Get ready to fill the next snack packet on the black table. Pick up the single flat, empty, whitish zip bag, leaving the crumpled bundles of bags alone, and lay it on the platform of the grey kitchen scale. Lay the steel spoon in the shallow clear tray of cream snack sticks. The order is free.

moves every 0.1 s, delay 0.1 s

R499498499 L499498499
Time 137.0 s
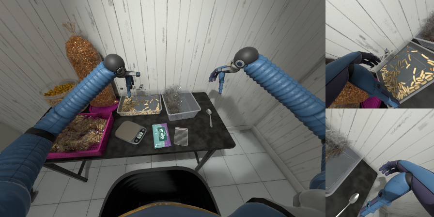C546 R583597399500600499491501600116t515473639i523611642m506611642r489611637e669589297 L446604398500600500509500400116t515527639i523389642m506389642r489388637e358609312

R499498499 L499497499
R499499499e499499500 L499495499e506503500
Re499496498 L499491499e509503499
Re499493497 L499487499e509499498
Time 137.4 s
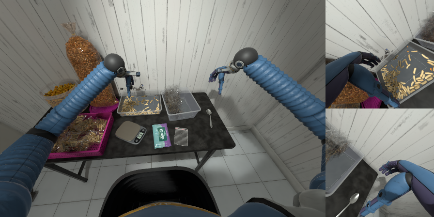C546 R583598399499600499491501600116t515473639i523611642m506611642r489611637e669590297 L446603398500600500509500400116t515527639i523389642m506389642r489388637e359611312

Re499492496 L499485498e508496498
Re499490495 L500484498e508493498
Re500488494 L500482499e508490498
Re500486494 L499480500e508488498
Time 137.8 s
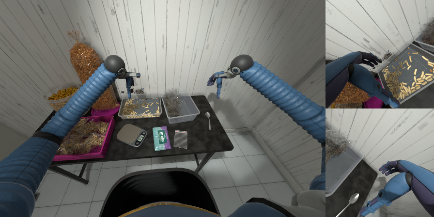C545 R582604401499600499491501600116t515473639i523611642m506611642r489611637e669592297 L446604400500600500509500400116t515527639i523389642m506389642r489388637e362615313

Re499486494 L499479499e508487498
Re499486494 L499478498e508486498
Re499485494 L499478499e507486498
Re499486495 L499480499e507487498
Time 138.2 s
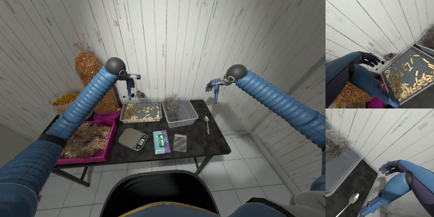C544 R582614402499600499491501600116t515473639i523611642m506611642r489612637e670595295 L446604401500600500509500400116t515527639i523389642m506389642r489388637e365619314

Re499487495 L499481499e507488498
Re498489496 L499483499e508490498
R499498499e498491497 L499484499e508492499
R499498499e499493498 L499487499e507494500
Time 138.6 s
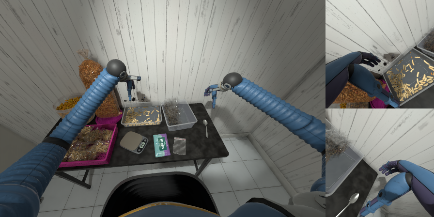C543 R582622403499600499491501600116t515473639i523611642m506611642r489612637e669597294 L446605402500600500509500400116t515527639i523389642m506389642r489388637e368622314

R499498499e499495499 L499490499e507497500
R499497499e499497500 L499493499e508501500
Le507504500
hold
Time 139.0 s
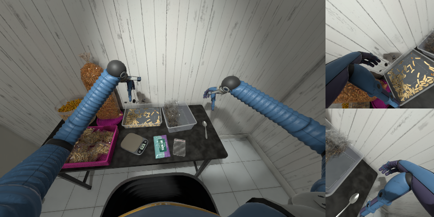C543 R582626404499600499491501600116t515473639i523611642m506611642r489612637e669597293 L446606403500600500509500400116t515527639i523389642m506389642r489388637e370624314

hold
hold
hold
R492502490500501500500t500501501i500499500m500499500r500499500 L495497485
R483508480500502500500t500504502i500495500m500495500r500495500 L491498470
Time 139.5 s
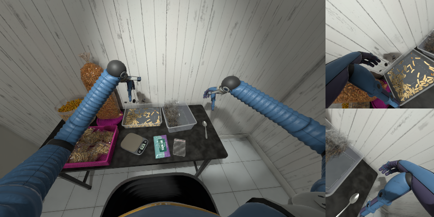C543 R582626403499600499491501600116t515473639i523611642m506611642r489612637e669597293 L446605403500600500509500400116t515527639i523389642m506389642r489388637e371624314

R474513472500503500500t500507502i500492500m500492500r500492500 L485498460e479505478
R469515468499504499500t500507501i500490500m500490500r500490500 L479498457e463492473
R467516468499504500500t500510501i500490500m500489500r500490500 L469497459e447477468
R467517469499504500500t500508503i500490500m500489500r500489500 L461498463e443472462
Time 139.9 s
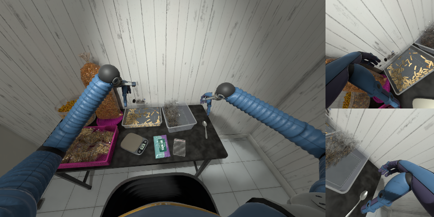C543 R573632393499600499496501600107t515480641i523602642m506603642r489603637e668602292 L440605388500600501509501400116t515527639i523389642m506389642r489388637e361625305

R465518468499504500500t500511500i500490500m500489500r500489500 L455499470e451479457
R465517467499504500500t500510500i500489500m500490500r500489500 L452498476e459485455
R465519466499504500500t500511500i500489500m500490500r500490500 L450498483e464485455
R466519466499504499500i500489500m500489500r500490500 L449499488
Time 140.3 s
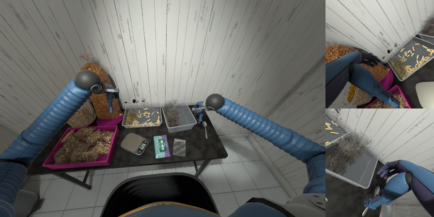C543 R559640380499600498502502600080t516494642i523589642m506589642r490589637e663611293 L423605375500600500509500400116t515527639i523389642m506389642r489388637e340615287

R467519466499504499500t500505498i500489500m500489500r500489500 L448498490
R466520465498504500500t500505498i500489500m500489500r500489500 L447498491
R467519465499504500500t500504500i500489500m500489500r500489500 L446497492
R469517467499503500500t500507501i500495500m500495500r500495500 L447497492
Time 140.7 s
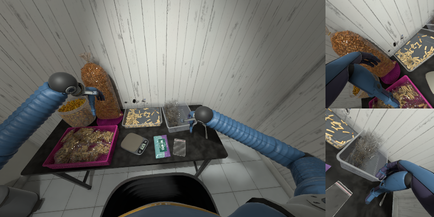C543 R545649366499600496508504600060t515500643i523574642m506575642r490575637e654624294 L401605371500600500509500400116t515527639i523389642m506389642r489388637e326607267

R471520468499503500500t500509501i500495500m500495500r500495500 L449497491
R473526471499504500500t500511501e476527497 L452497491
R481534480499504500500t500511501e482522492 L461496493
R491539489499504500500t500509501i499494498m500496499e489516488 L472497495
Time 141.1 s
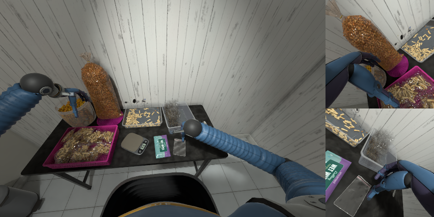C543 R532658352499600496514505599042t515510644i523567642m506567642r490568637e644636293 L379605368500600500509500400116t515527639i523389642m506389642r489388637e316594248

R497535495t500501500i500499500m500499500 L486497497
R500527498t500501500i500501500 L497498498
R501514499500500500500
Rm500501500
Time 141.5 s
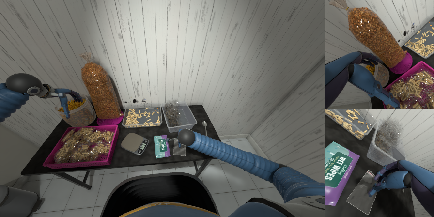C543 R529673350499600494517506598034t515516645i523564642m506565642r490567637e642641288 L371605367500600500509500400116t515527639i523389642m506389642r489388637e314588242

hold
R500498499
L501498499
R501499499
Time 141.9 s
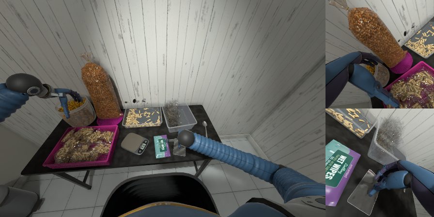C543 R529674350499600494517506598034t515517645i523566642m506566642r490567637e641641288 L371605367500600500509500400116t515527639i523389642m506389642r489388637e314588241

R502499499 L501497499
R502498499 L502496498
hold
R501498499
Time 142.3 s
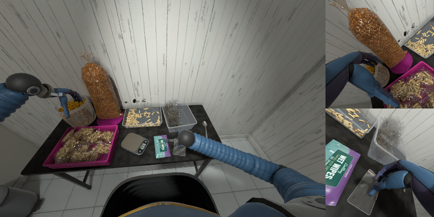C543 R529674349499600494517506598034t515517645i523566642m506566642r490567637e642641288 L371604367500600500509500400116t515527639i523389642m506389642r489388637e314588241

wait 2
R501510497500499500500
R502520495500498500500
R502519496
R501512498
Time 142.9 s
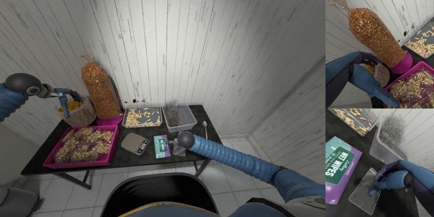C543 R530679348499600494516506599034t515517645i523566642m506566642r490567637e642642285 L371604366500600500509500400116t515527639i523389642m506389642r489388637e314588241

R501506499
hold
R501500499
Rt499503500i500498501m500497500r500497500
R501501498t500505500i500496501m500495500r500495500
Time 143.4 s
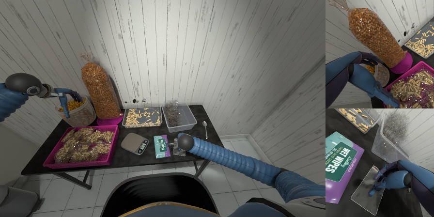C543 R530682348499600495516506599034t515517645i523565642m506566642r490567637e642642284 L371604367500600500509500400116t515527639i523389642m506389642r489388637e314588241

Rr500495500
Rt500505500i500495500m500495500r500495500
R501501498t500505500i500495500m500495500r500495500
Rt500505500i500495500m500495500r500495500
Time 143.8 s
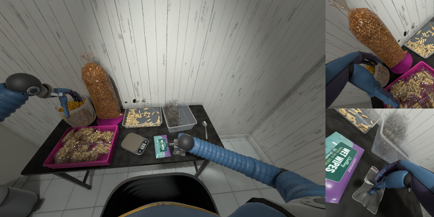C543 R530682348499600495516505599024t515521644i523560642m506560642r490561637e642642284 L371604367500600500509500400116t515527639i523389642m506389642r489388637e314588242

Rt500505500i500495500m500495500r500495500
R501500499t500505500i500499500m500495500r500495500
R501500498t500505500m500495500r500495500
R501499499t500505500i500502500m500495500r500495500
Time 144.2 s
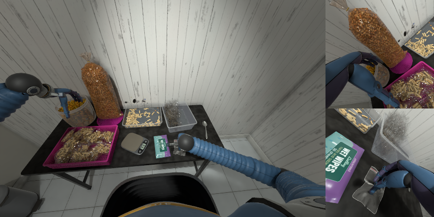C543 R530682348499600495516505599017t515523644i523556642m506554642r490554637e642642284 L371604367500600500509500400116t515527639i523389642m506389642r489388637e314588242

R501498499t500505500m500495500r500495500
Rt500505500m500495500r500495500
R501498499t500505500m500495500r500495500
Rt500505500m500494500r500495500
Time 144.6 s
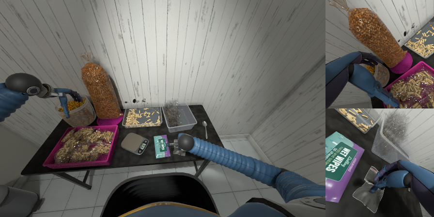C543 R530682348499600494516506599011t514527644i523558642m506548642r490548638e642642284 L371604367500600500509500400116t515527639i523389642m506389642r489388637e314588241

Rt500504500m500495500r500495500
Rt500504500
Rt500504499
Rm500498499
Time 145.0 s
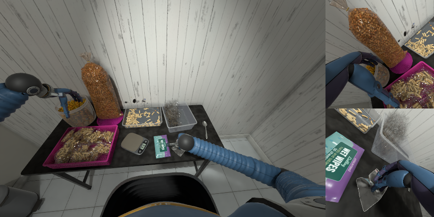C543 R530682348499600494516506599005t514531644i523558642m506543643r490542638e642642284 L371604367500600500509500400116t515527639i523389642m506389642r489388637e314588241

Rt500504499
R501495499t500505500e501497504
R501488499t500503500i500498499m500497498r500503500
R502480500t500507500i500496499m500495498
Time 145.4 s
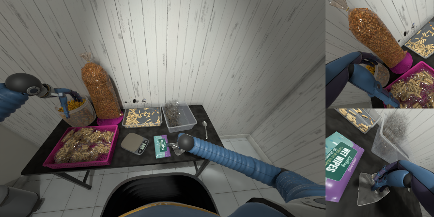C543 R530681348499600494516506599003t515533644i523558642m506544644r490542638e643642285 L371604367500600500509500400116t515527639i523389642m506389642r489388637e314588241

R502472499t501512499i499494498m499494497r500502500
R501467499m499494497
R502467499
R502475499t500510499i500498500r500499500e499495511
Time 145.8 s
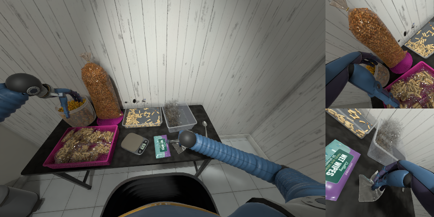C543 R530671348499600495516505599000t516536644i522553641m506544644r490544638e643640288 L371604367500600500509500400116t515527639i523389642m506389642r489388637e314588241

R501487500i500498500r500498500
hold
R501499499t499510499i500498499
hold
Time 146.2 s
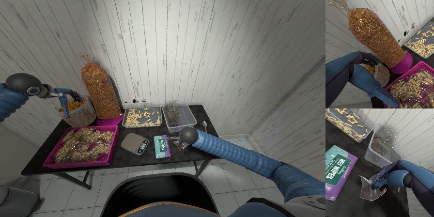C543 R530665348499600494516506599000t516537644i522552641m506544644r490543638e642639290 L371604366500600500509500400116t515527639i523389642m506389642r489388637e314588241

hold
hold
R488496500500495500500
R474493502500490500500
R460491504500486500500
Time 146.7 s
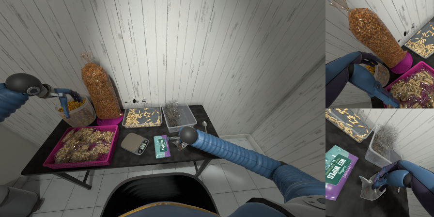C543 R528664348500600494513506599000t516537644i522552640m506544644r490542638e641640292 L371604367500600500509500400116t515527639i523389642m506389642r489388637e314588241

R452490505500484501500e465509531
R448491505500482501500e463508533
R449494503500482500500e462507530
R450495503500482500500e463505528
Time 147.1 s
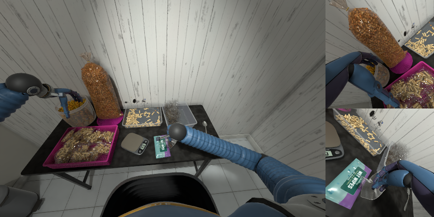C543 R509661350501600494490506599000t516537644i522552640m506544644r490542638e627643304 L371604367500600500509500400116t515527639i523389642m506389642r489388637e314588241

R452495505500482501500e465501526
R452498505500482501500e466501524
R452501503500482501500e465501522
R451499503500482501500e464500523
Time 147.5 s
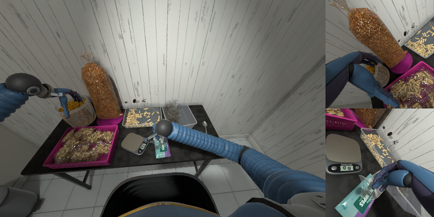C543 R488660352503600494464506593000t516537644i522552640m506544644r490542638e612645315 L372604366500600500509500400116t515527639i523389642m506389642r489388637e314588241

R451497503500482501500e463498523
R451497503500482501500e462496522
R451499504500482501500e462495520
R451502503500482501500e462495518
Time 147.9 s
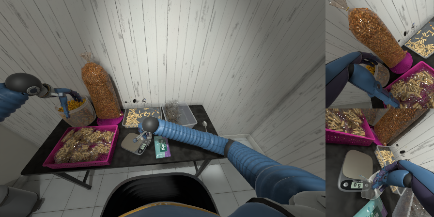C543 R466660353505600495440507580000t516537644i522552640m506544644r490542638e596643325 L372604366500600500509500400116t515527639i523389642m506389642r489388637e314588241

R454506503500483501500e464496515
R465515503500488501500e473500508
R477523502500494501500
R488523502500498501500
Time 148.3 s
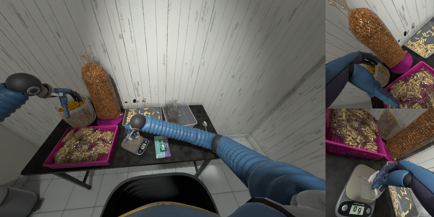C543 R447664355506600496423507564000t516537644i522552640m506544644r490542638e582642331 L372604366500600500509500400116t515527639i523389642m506389642r489388637e315588241

R495520501
R500517500500500501500
R501515500t499509499
R501508501t499503500i500502500m500500497r500505500
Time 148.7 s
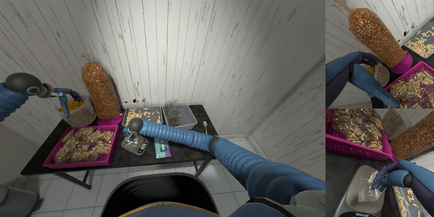C543 R444673355505600496422507562000t516537644i522552640m506544644r490542638e580644329 L372604366500600500509500400116t515527639i523389642m506389642r489388637e315588241

R501501501t499491501i500508501m500511498r500514500
Rt498482501i500511502m500518499r500519501
Rt499481501i501510502m500516500r500513499
Rt499489500m500510500r500509500
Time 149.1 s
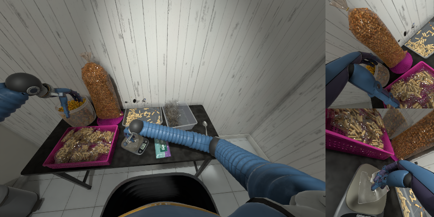C543 R444675356505600496422506562012t515530645i522559641m506554642r490555638e580645328 L372604366500600500509500400116t515527639i523389642m506389642r489388637e314588241

Ri500502500
hold
R501496499
R500488499r500501500
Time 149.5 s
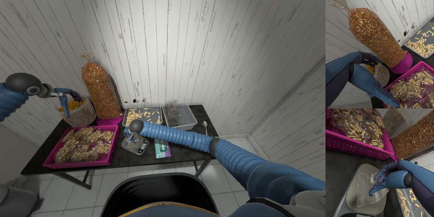C543 R444675356505600496422506562030t514519645i523564642m506564642r490564638e580645328 L372604366500600500509500400116t515527639i523389642m506389642r489388637e314588241

R500478500
R504465501
R511458501e503484515
R527464500500498500500
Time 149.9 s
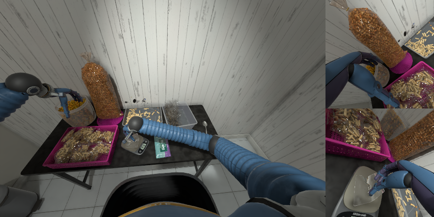C543 R444667356505600496422506562031t514519645i523564642m506564642r489565638e580643331 L372604366500600500509500400116t515527639i523389642m506389642r489388637e315588241

R543474500500496500500
R553484499499495500500
R555490499499495500500
R555494499500495500500
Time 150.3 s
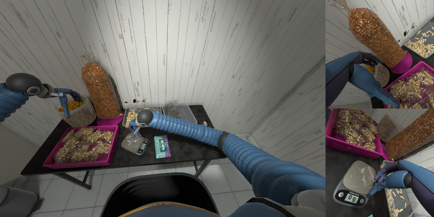C543 R460656357505600497419506559031t514519645i523564642m506564642r490565638e595637332 L372604366500600500509500400116t515527639i523389642m506389642r489388637e315588241

R555495498500495500500
R555494498499495500500e555481486
R556493497499495500500
R555493499500495500500
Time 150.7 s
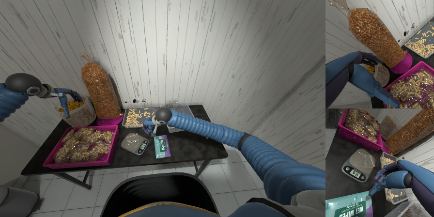C543 R483654356505600497415506552031t514519645i523564642m506564642r490565638e618631326 L372604366500600500509500400116t515527639i523389642m506389642r489388637e314588241

R554493500500495499500
R553494500499495499500
R554495501499495500500
R555497503500495500500
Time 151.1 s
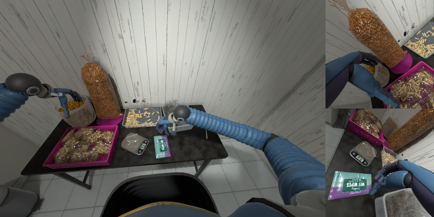C543 R505651356506600497411506546031t514519645i523564642m506564642r490565638e640620317 L371604366500600500509500400116t515527639i523389642m506389642r489388637e314588241

R555498506500495500500
R555498508499495500500
R555497509499495500500
R555499511500495500500
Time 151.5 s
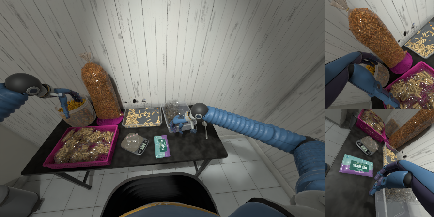C543 R528651359505600498408506539031t514519645i523564642m506564642r490565638e660607305 L371604366500600500509500400116t515527639i523389642m506389642r489388637e313588241

R554501513500495500500
R552501517500495500500
R550501520500495500500
R548502522500495500500
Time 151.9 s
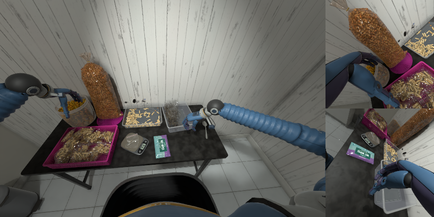C543 R551651365505600498405506532031t514519645i523564642m506564642r490565638e672593293 L371604366500600500509500400116t515527639i523389642m506389642r489388637e313588241

R547502523500496500500
R547502525500496499500e507485494
R548504527500495499500
R545512526500495500500
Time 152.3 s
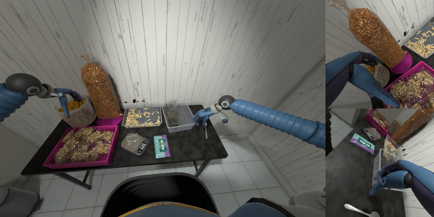C543 R571652375506600499403506525031t514519645i523564642m506564642r490565638e677585288 L371604366500600500509500400116t515527639i523389642m506389642r489388637e313588241

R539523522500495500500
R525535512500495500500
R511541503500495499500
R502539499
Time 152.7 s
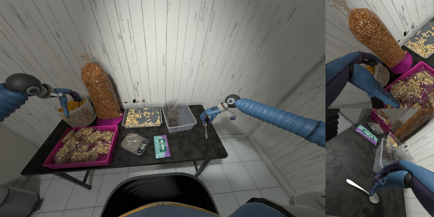C543 R587662385505600499402505518031t514519645i523564642m506564642r490565638e677586287 L371604366500600500509500400116t515527639i523389642m506389642r489388637e313588241

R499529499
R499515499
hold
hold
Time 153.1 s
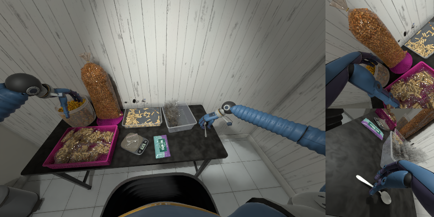C543 R587675385506600499401506515031t514519645i523564642m506564642r490565638e675592288 L371604366500600500509500400116t515527639i523389642m506389642r489388637e313588241

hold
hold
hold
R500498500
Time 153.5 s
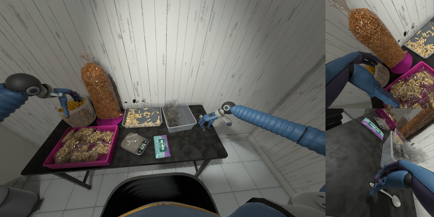C543 R587675385506600499401506515031t514519645i523564642m506564642r490565638e675592288 L371604366500600500509500400116t515527639i523389642m506389642r489388637e313588241

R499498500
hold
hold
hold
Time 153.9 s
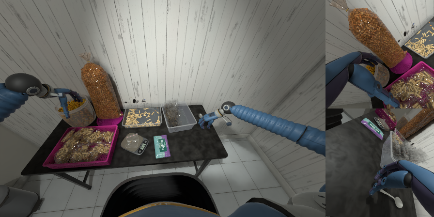C543 R587675385506600499401506515031t514519645i523564642m506564642r490565638e675592288 L371604366500600500509500400116t515527639i523389642m506389642r489388637e313588241

R499497513500498500500
R499495528500497500500
R498495542500497500500e480515530
R498495548500496500500e476515535
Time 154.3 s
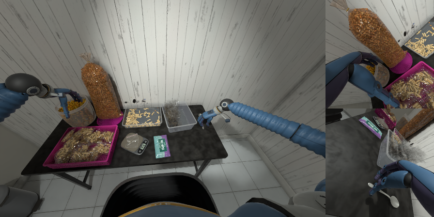C543 R587674393506600499401506512031t514519645i523564642m506564642r490565638e672595292 L371604366500600500509500400116t515527639i523389642m506389642r489388637e313588241

R498497543500496500500e476514532
R498500531e481511524
R499500515501499500500
hold
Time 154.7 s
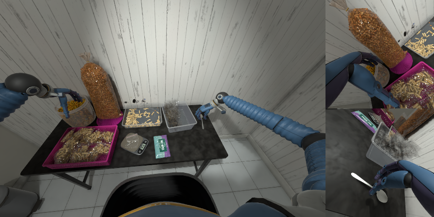C543 R586674409506600499400506508031t514519645i523564642m506564642r490565638e663600304 L371604366500600500509500400116t515527639i523389642m506389642r489388637e313588240

hold
L501498499
hold
R500499500
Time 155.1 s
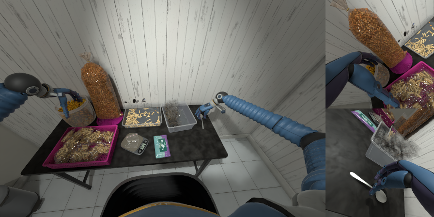C543 R586674410506600499400506508031t514519645i523564642m506564642r490565638e662600305 L371604366500600500509500400116t515527639i523389642m506389642r489388637e313588241

R500499500 L500499499
hold
R501499499
hold
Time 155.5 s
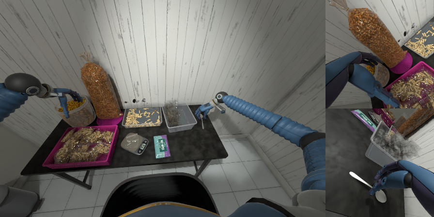C543 R586674410506600499400506508031t514519645i523564642m506564642r490565638e662600305 L371604366500600500509500400116t515527639i523389642m506389642r489388637e313588241

hold
hold
R500508496
R500516494500501500500
R500516495
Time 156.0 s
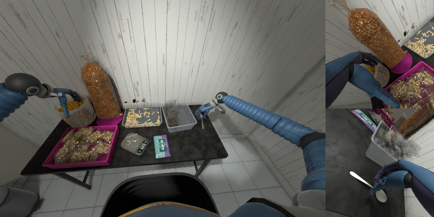C543 R586676409506600499400506508031t514519645i523564642m506564642r490565638e662601305 L371604366500600500509500400116t515527639i523389642m506389642r489388637e313588241

R500510499
R499505500
hold
R500499499
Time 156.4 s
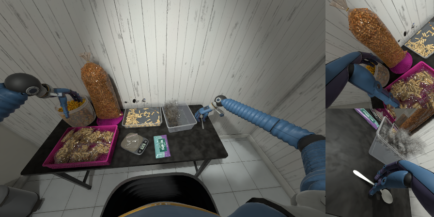C543 R585681408506600499401506509031t514519645i523564642m506564642r490565638e661603305 L371604366500600500509500400116t515527639i523389642m506389642r489388637e313588241

Rt500501500i500498500m500499500r500498500
Rt500505500i500495500m500495500r500495500
Ri500495500r500495500
Rt500505500i500495500m500495500r500494500
Rt500504500i500495500m500495500r500494500
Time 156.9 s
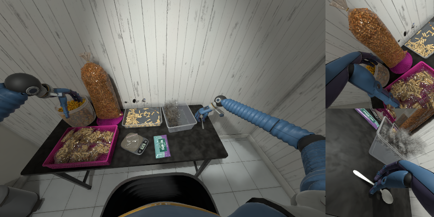C543 R585681408506600499401506509023t514522645i523560642m506560642r490561638e661603304 L371604366500600500509500400116t515527639i523389642m506389642r489388637e313588241

Rt500504500i500495500m500495500r500494500
Rt500504500i500495500m500495500r500494500
Rt500504500i500495500m500495500r500494500
Rt500504499i500495500m500495500r500494500
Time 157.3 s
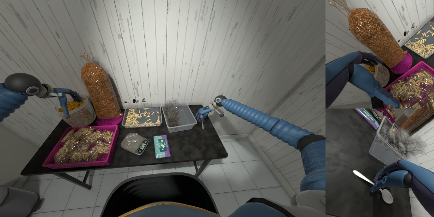C543 R585681408506600499401506509012t515527645i523554642m506554642r490553638e661603304 L371604366500600500509500400116t515527639i523389642m506389642r489388637e313588241

Ri500495500m500495500r500494500
Rt500498500i500499500m500495500r500499499
R501493499t500501500i500498499m501500500r500498499
R501487499t500506500i499496498m500500499
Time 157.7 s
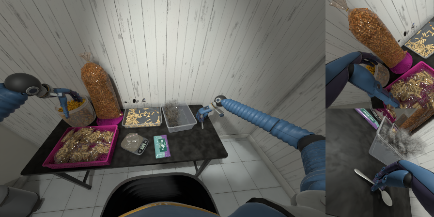C543 R585681408506600499401506509005t515529644i523550643m506548642r489548638e661603305 L371604366500600500509500400116t515527639i523389642m506389642r489388637e313588241

R501479499t501512500i499495498
R500474499i499495498m500498499
R501471500i499495498m500496498r500499500
R501472501i499494497
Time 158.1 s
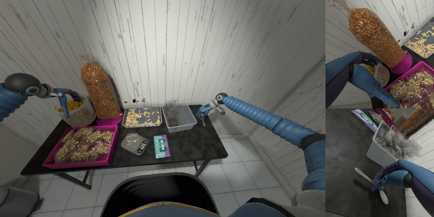C543 R585674408506600499401506509003t514532644i523550643m506550643r489547637e663600304 L371604366500600500509500400116t515527639i523389642m506389642r489388637e313588241

R500482501r500498499
Rt501508499
hold
hold
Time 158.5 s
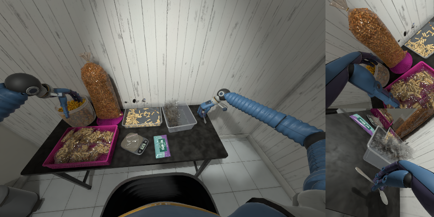C543 R586667409506600499401506509003t514531644i523549642m506550642r489546637e664598304 L371604366500600500509500400116t515527639i523389642m506389642r489388637e313588241

hold
hold
R500498498
R500497498
hold
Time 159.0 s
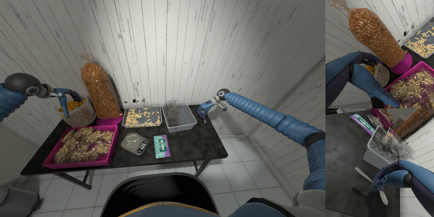C543 R586667409506600499401506509003t514531644i523549642m506550642r489546637e664598304 L371604366500600500509500400116t515527639i523389642m506389642r489388637e313588241

hold
hold
R499494486500502500500e508493491
R497489471501505500500e516486482
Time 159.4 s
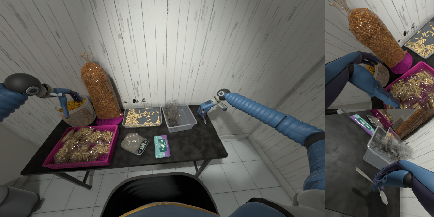C543 R585666408506600499401506509003t514531644i523549642m506550642r489546637e664598304 L371604366500600500509500400116t515527639i523389642m506389642r489388637e313588241

R496482459501508500500
R495479453501509500500
R495478449501510500500 L501498499
R494479447501510500500
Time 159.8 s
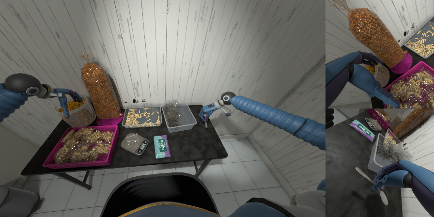C543 R583660391507600500402506521003t514531644i523549642m506550642r489546637e673590293 L371604366500600500509500400116t515527639i523389642m506389642r489388637e313587240

R494478448500510501500 L500499500
R492477450500510501500
R481478455501510500500t502509500i499495499m499496498
R467481462501510500500
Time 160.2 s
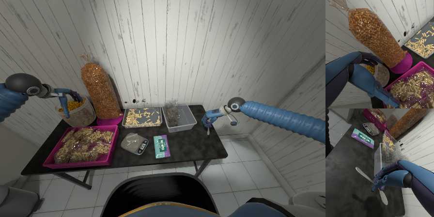C543 R580651369507600501407506535003t514531644i523549642m506550642r489546637e682577279 L371604367500600500509500400116t515527639i523389642m506389642r489388637e313588241

R455489476500510500500
R449496489500510501500
R446499495500510501500e479538532
R447498495501510500500 L500498499
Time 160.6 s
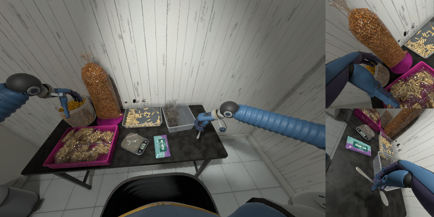C543 R561647361506600500413505549003t515532644i524550643m505549642r489545637e681581282 L371604367500600500509500400116t515527639i523389642m506389642r489388637e313588242

R446497495501510500500
R446498495501510500500
R445498497502510500500i498494497 L501498498
R444497499502510500500
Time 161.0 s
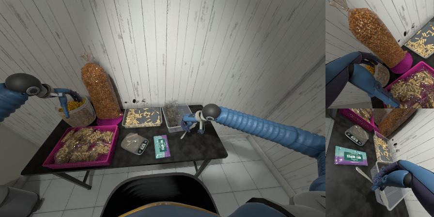C543 R537647359507600500421505562003t515532644i524550643m505550642r489545637e668599296 L371604366500600500509500400116t515527639i523389642m506389642r489388637e313588241

R443496499501510500500
R443497499501510499500
R444497500502510499500e439536537
R445498501502510500500e438531534
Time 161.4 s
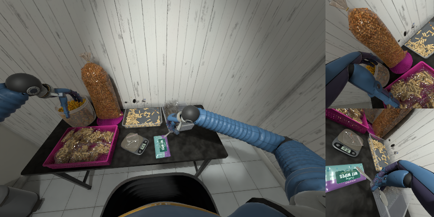C543 R513646359507600500432505573003t515532644i523550643m505549642r489545637e646618312 L371604366500600500509500400116t515527639i523389642m506389642r489388637e314588241

R448500508501510500500e439526530
R451503515501510500500e440522527
R454504524502510500500
R458505531502510500500
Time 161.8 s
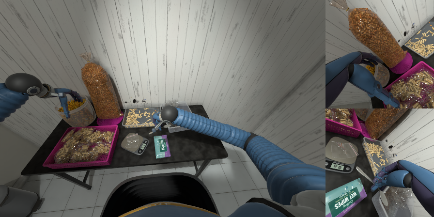C543 R491648364508600501444504582003t515532644i523550643m505549642r489545637e621630325 L372604366500600500509500400116t515527639i523389642m506389642r489388637e314588241

R465505539502510500500t500508499
R471506544502510500500
R477504549502510500500e463497518
R481502552501510500500e466493519
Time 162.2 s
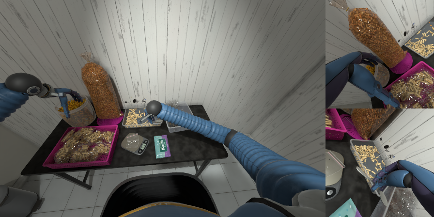C543 R476651381508600501457503590003t515532644i523550643m505549642r489545637e600633333 L372604366500600500509500400116t515527639i523389642m506389642r489388637e314588241

R483503554502510501500e467493517
R485506553502510501500e467494514 L501498499
R487513550502510500500e468496511
R489520546502509500500e471498507
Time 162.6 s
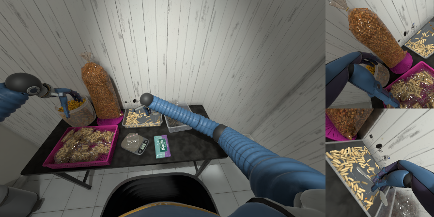C543 R468653404508600500471502596003t515532644i523550643m505549642r489545637e586631340 L372604366500600500509500400116t515527639i523389642m506389642r489388637e314588241

R494533533502505500500e480505500
R499541520e490510494
R502539509e495511492
R502528503501500501500e496509493
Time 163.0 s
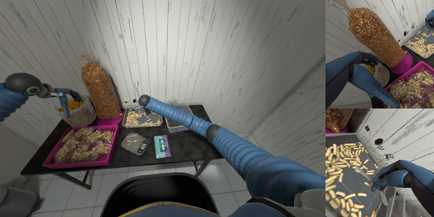C543 R465668416509600501477501597003t515532644i523550643m505549642r489545637e578632341 L372604366500600500509500400116t515527639i523389642m506389642r489388637e315588241

R501515500e497505496
hold
hold
hold
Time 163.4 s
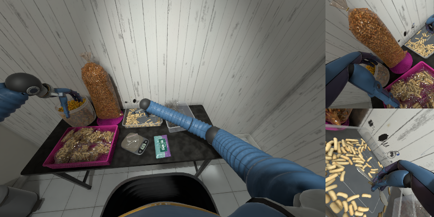C543 R465674417509600502477500597003t515532644i523550643m505549642r489545637e578634339 L372604366500600500509500400116t515527639i523389642m506389642r489388637e314588241

hold
hold
R502498499
R503498499
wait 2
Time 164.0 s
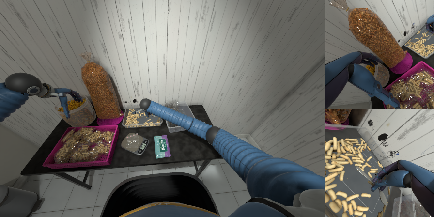C543 R465674417508600502477500597003t515532644i523550643m505549642r489545637e578634339 L372604366500600500509500400116t515527639i523389642m506389642r489388637e314588241

hold
R498503499
R496508499
R496509499
R498507500t500506500i499495498m500497498
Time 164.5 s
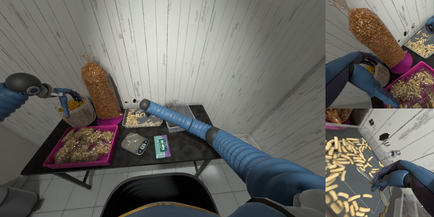C543 R464676417508600502477500597003t515532644i523550643m505549642r489545637e577635338 L372604366500600500509500400116t515527639i523389642m506389642r489388637e314588241

R500503500t500502500i500498499m500499499
R501500499t500499500i500501500m500501500r500501500
hold
Rt500499500i500501500m500501500r500502500
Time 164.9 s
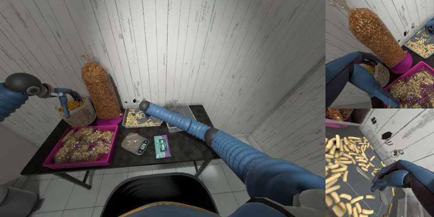C543 R464679417508600502477500597005t514531644i523551643m505550642r489545637e576636338 L372604366500600500509500400116t515527639i523389642m506389642r489388637e314588241

Rt500499500i500501500m500501500
Rt500496501i500503500m500503500r500503500
Rt500492500i499507499m500507499r500508500
Rt500494500i500506499m500506500r500511500
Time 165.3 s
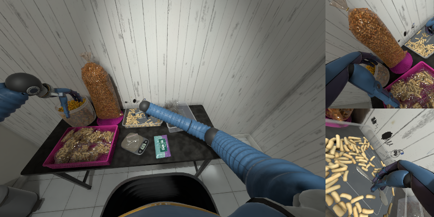C543 R464679417508600502477500597008t515529644i523553643m505552643r489548637e576636338 L372604366500600500509500400116t515527639i523389642m506389642r489388637e314588241

Rt500498500
Rt500501500i501500500r500504501
Ri500499500m501500500
hold
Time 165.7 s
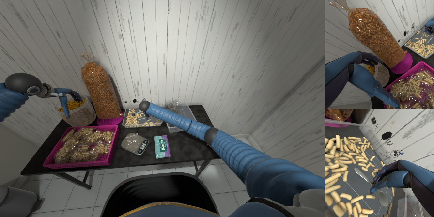C543 R464679417508600502477500597018t515525644i523558642m506558642r489559638e576636338 L372604366500600500509500400116t515527639i523389642m506389642r489388637e314588241

hold
R500489499
R500479499t500498500i500502500m500502500r500502500
R500467498t500495500i500505500m500505500r500505500
R502459495t500492500i500508500m500508500r500508500e500487511
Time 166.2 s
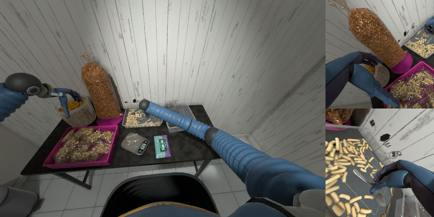C543 R463675417508600502477500597018t515525644i523558642m506558642r489559638e576635338 L372604366500600500509500400116t515527639i523389642m506389642r489388637e314588241

R504454490t500490500i500510500m500510500r500510500e502486511
R507454485t500489500i500511500m500511500r500511500e504488509
R510459475t500488499i500511500m500511500r500511500e508493504
R513464467t500488499i500511500m500511500r500511500e511497500
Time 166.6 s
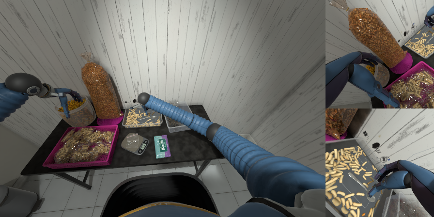C543 R465657413508600502477500597041t515514644i523570642m506570642r489570638e579630342 L372604366500600500509500400116t515527639i523389642m506389642r489388637e314588241

R515471460t500489498i500511500m500511500r500511500e513501497
R515477456i500507500e513503495
R516481456
R515482459
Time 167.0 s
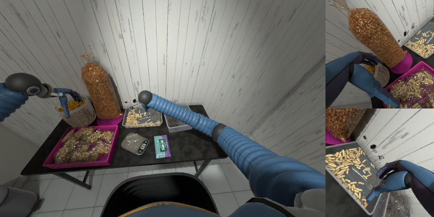C543 R470645397508600503477499597068t515500643i523583642m506583642r489584638e586630341 L372604366500600500509500400116t515527639i523389642m506389642r489388637e314588241

R512486466
R508489476
R504494487
R502497495
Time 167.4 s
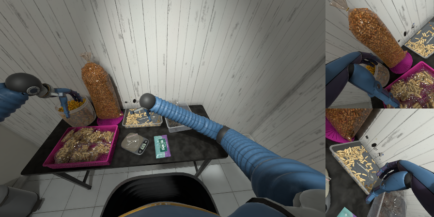C543 R475639383508600502477499597069t515500643i523584642m506584642r489585638e590632338 L372604366500600500509500400116t515527639i523389642m506389642r489388637e314588241

L501498499
hold
hold
hold
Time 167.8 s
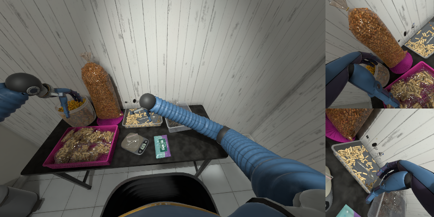C543 R475638382508600502477500597069t515500643i523584642m506584642r489585638e590632338 L372604366500600500509500400116t515527639i523389642m506389642r489388637e314588241

hold
hold
hold
hold
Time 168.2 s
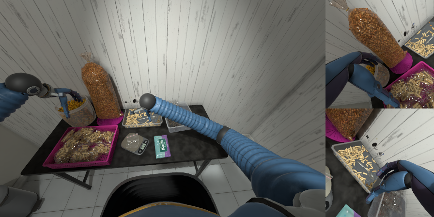C543 R475638382508600502477500597069t515500643i523584642m506584642r489585638e590632338 L372604366500600500509500400116t515527639i523389642m506389642r489388637e314588241

done
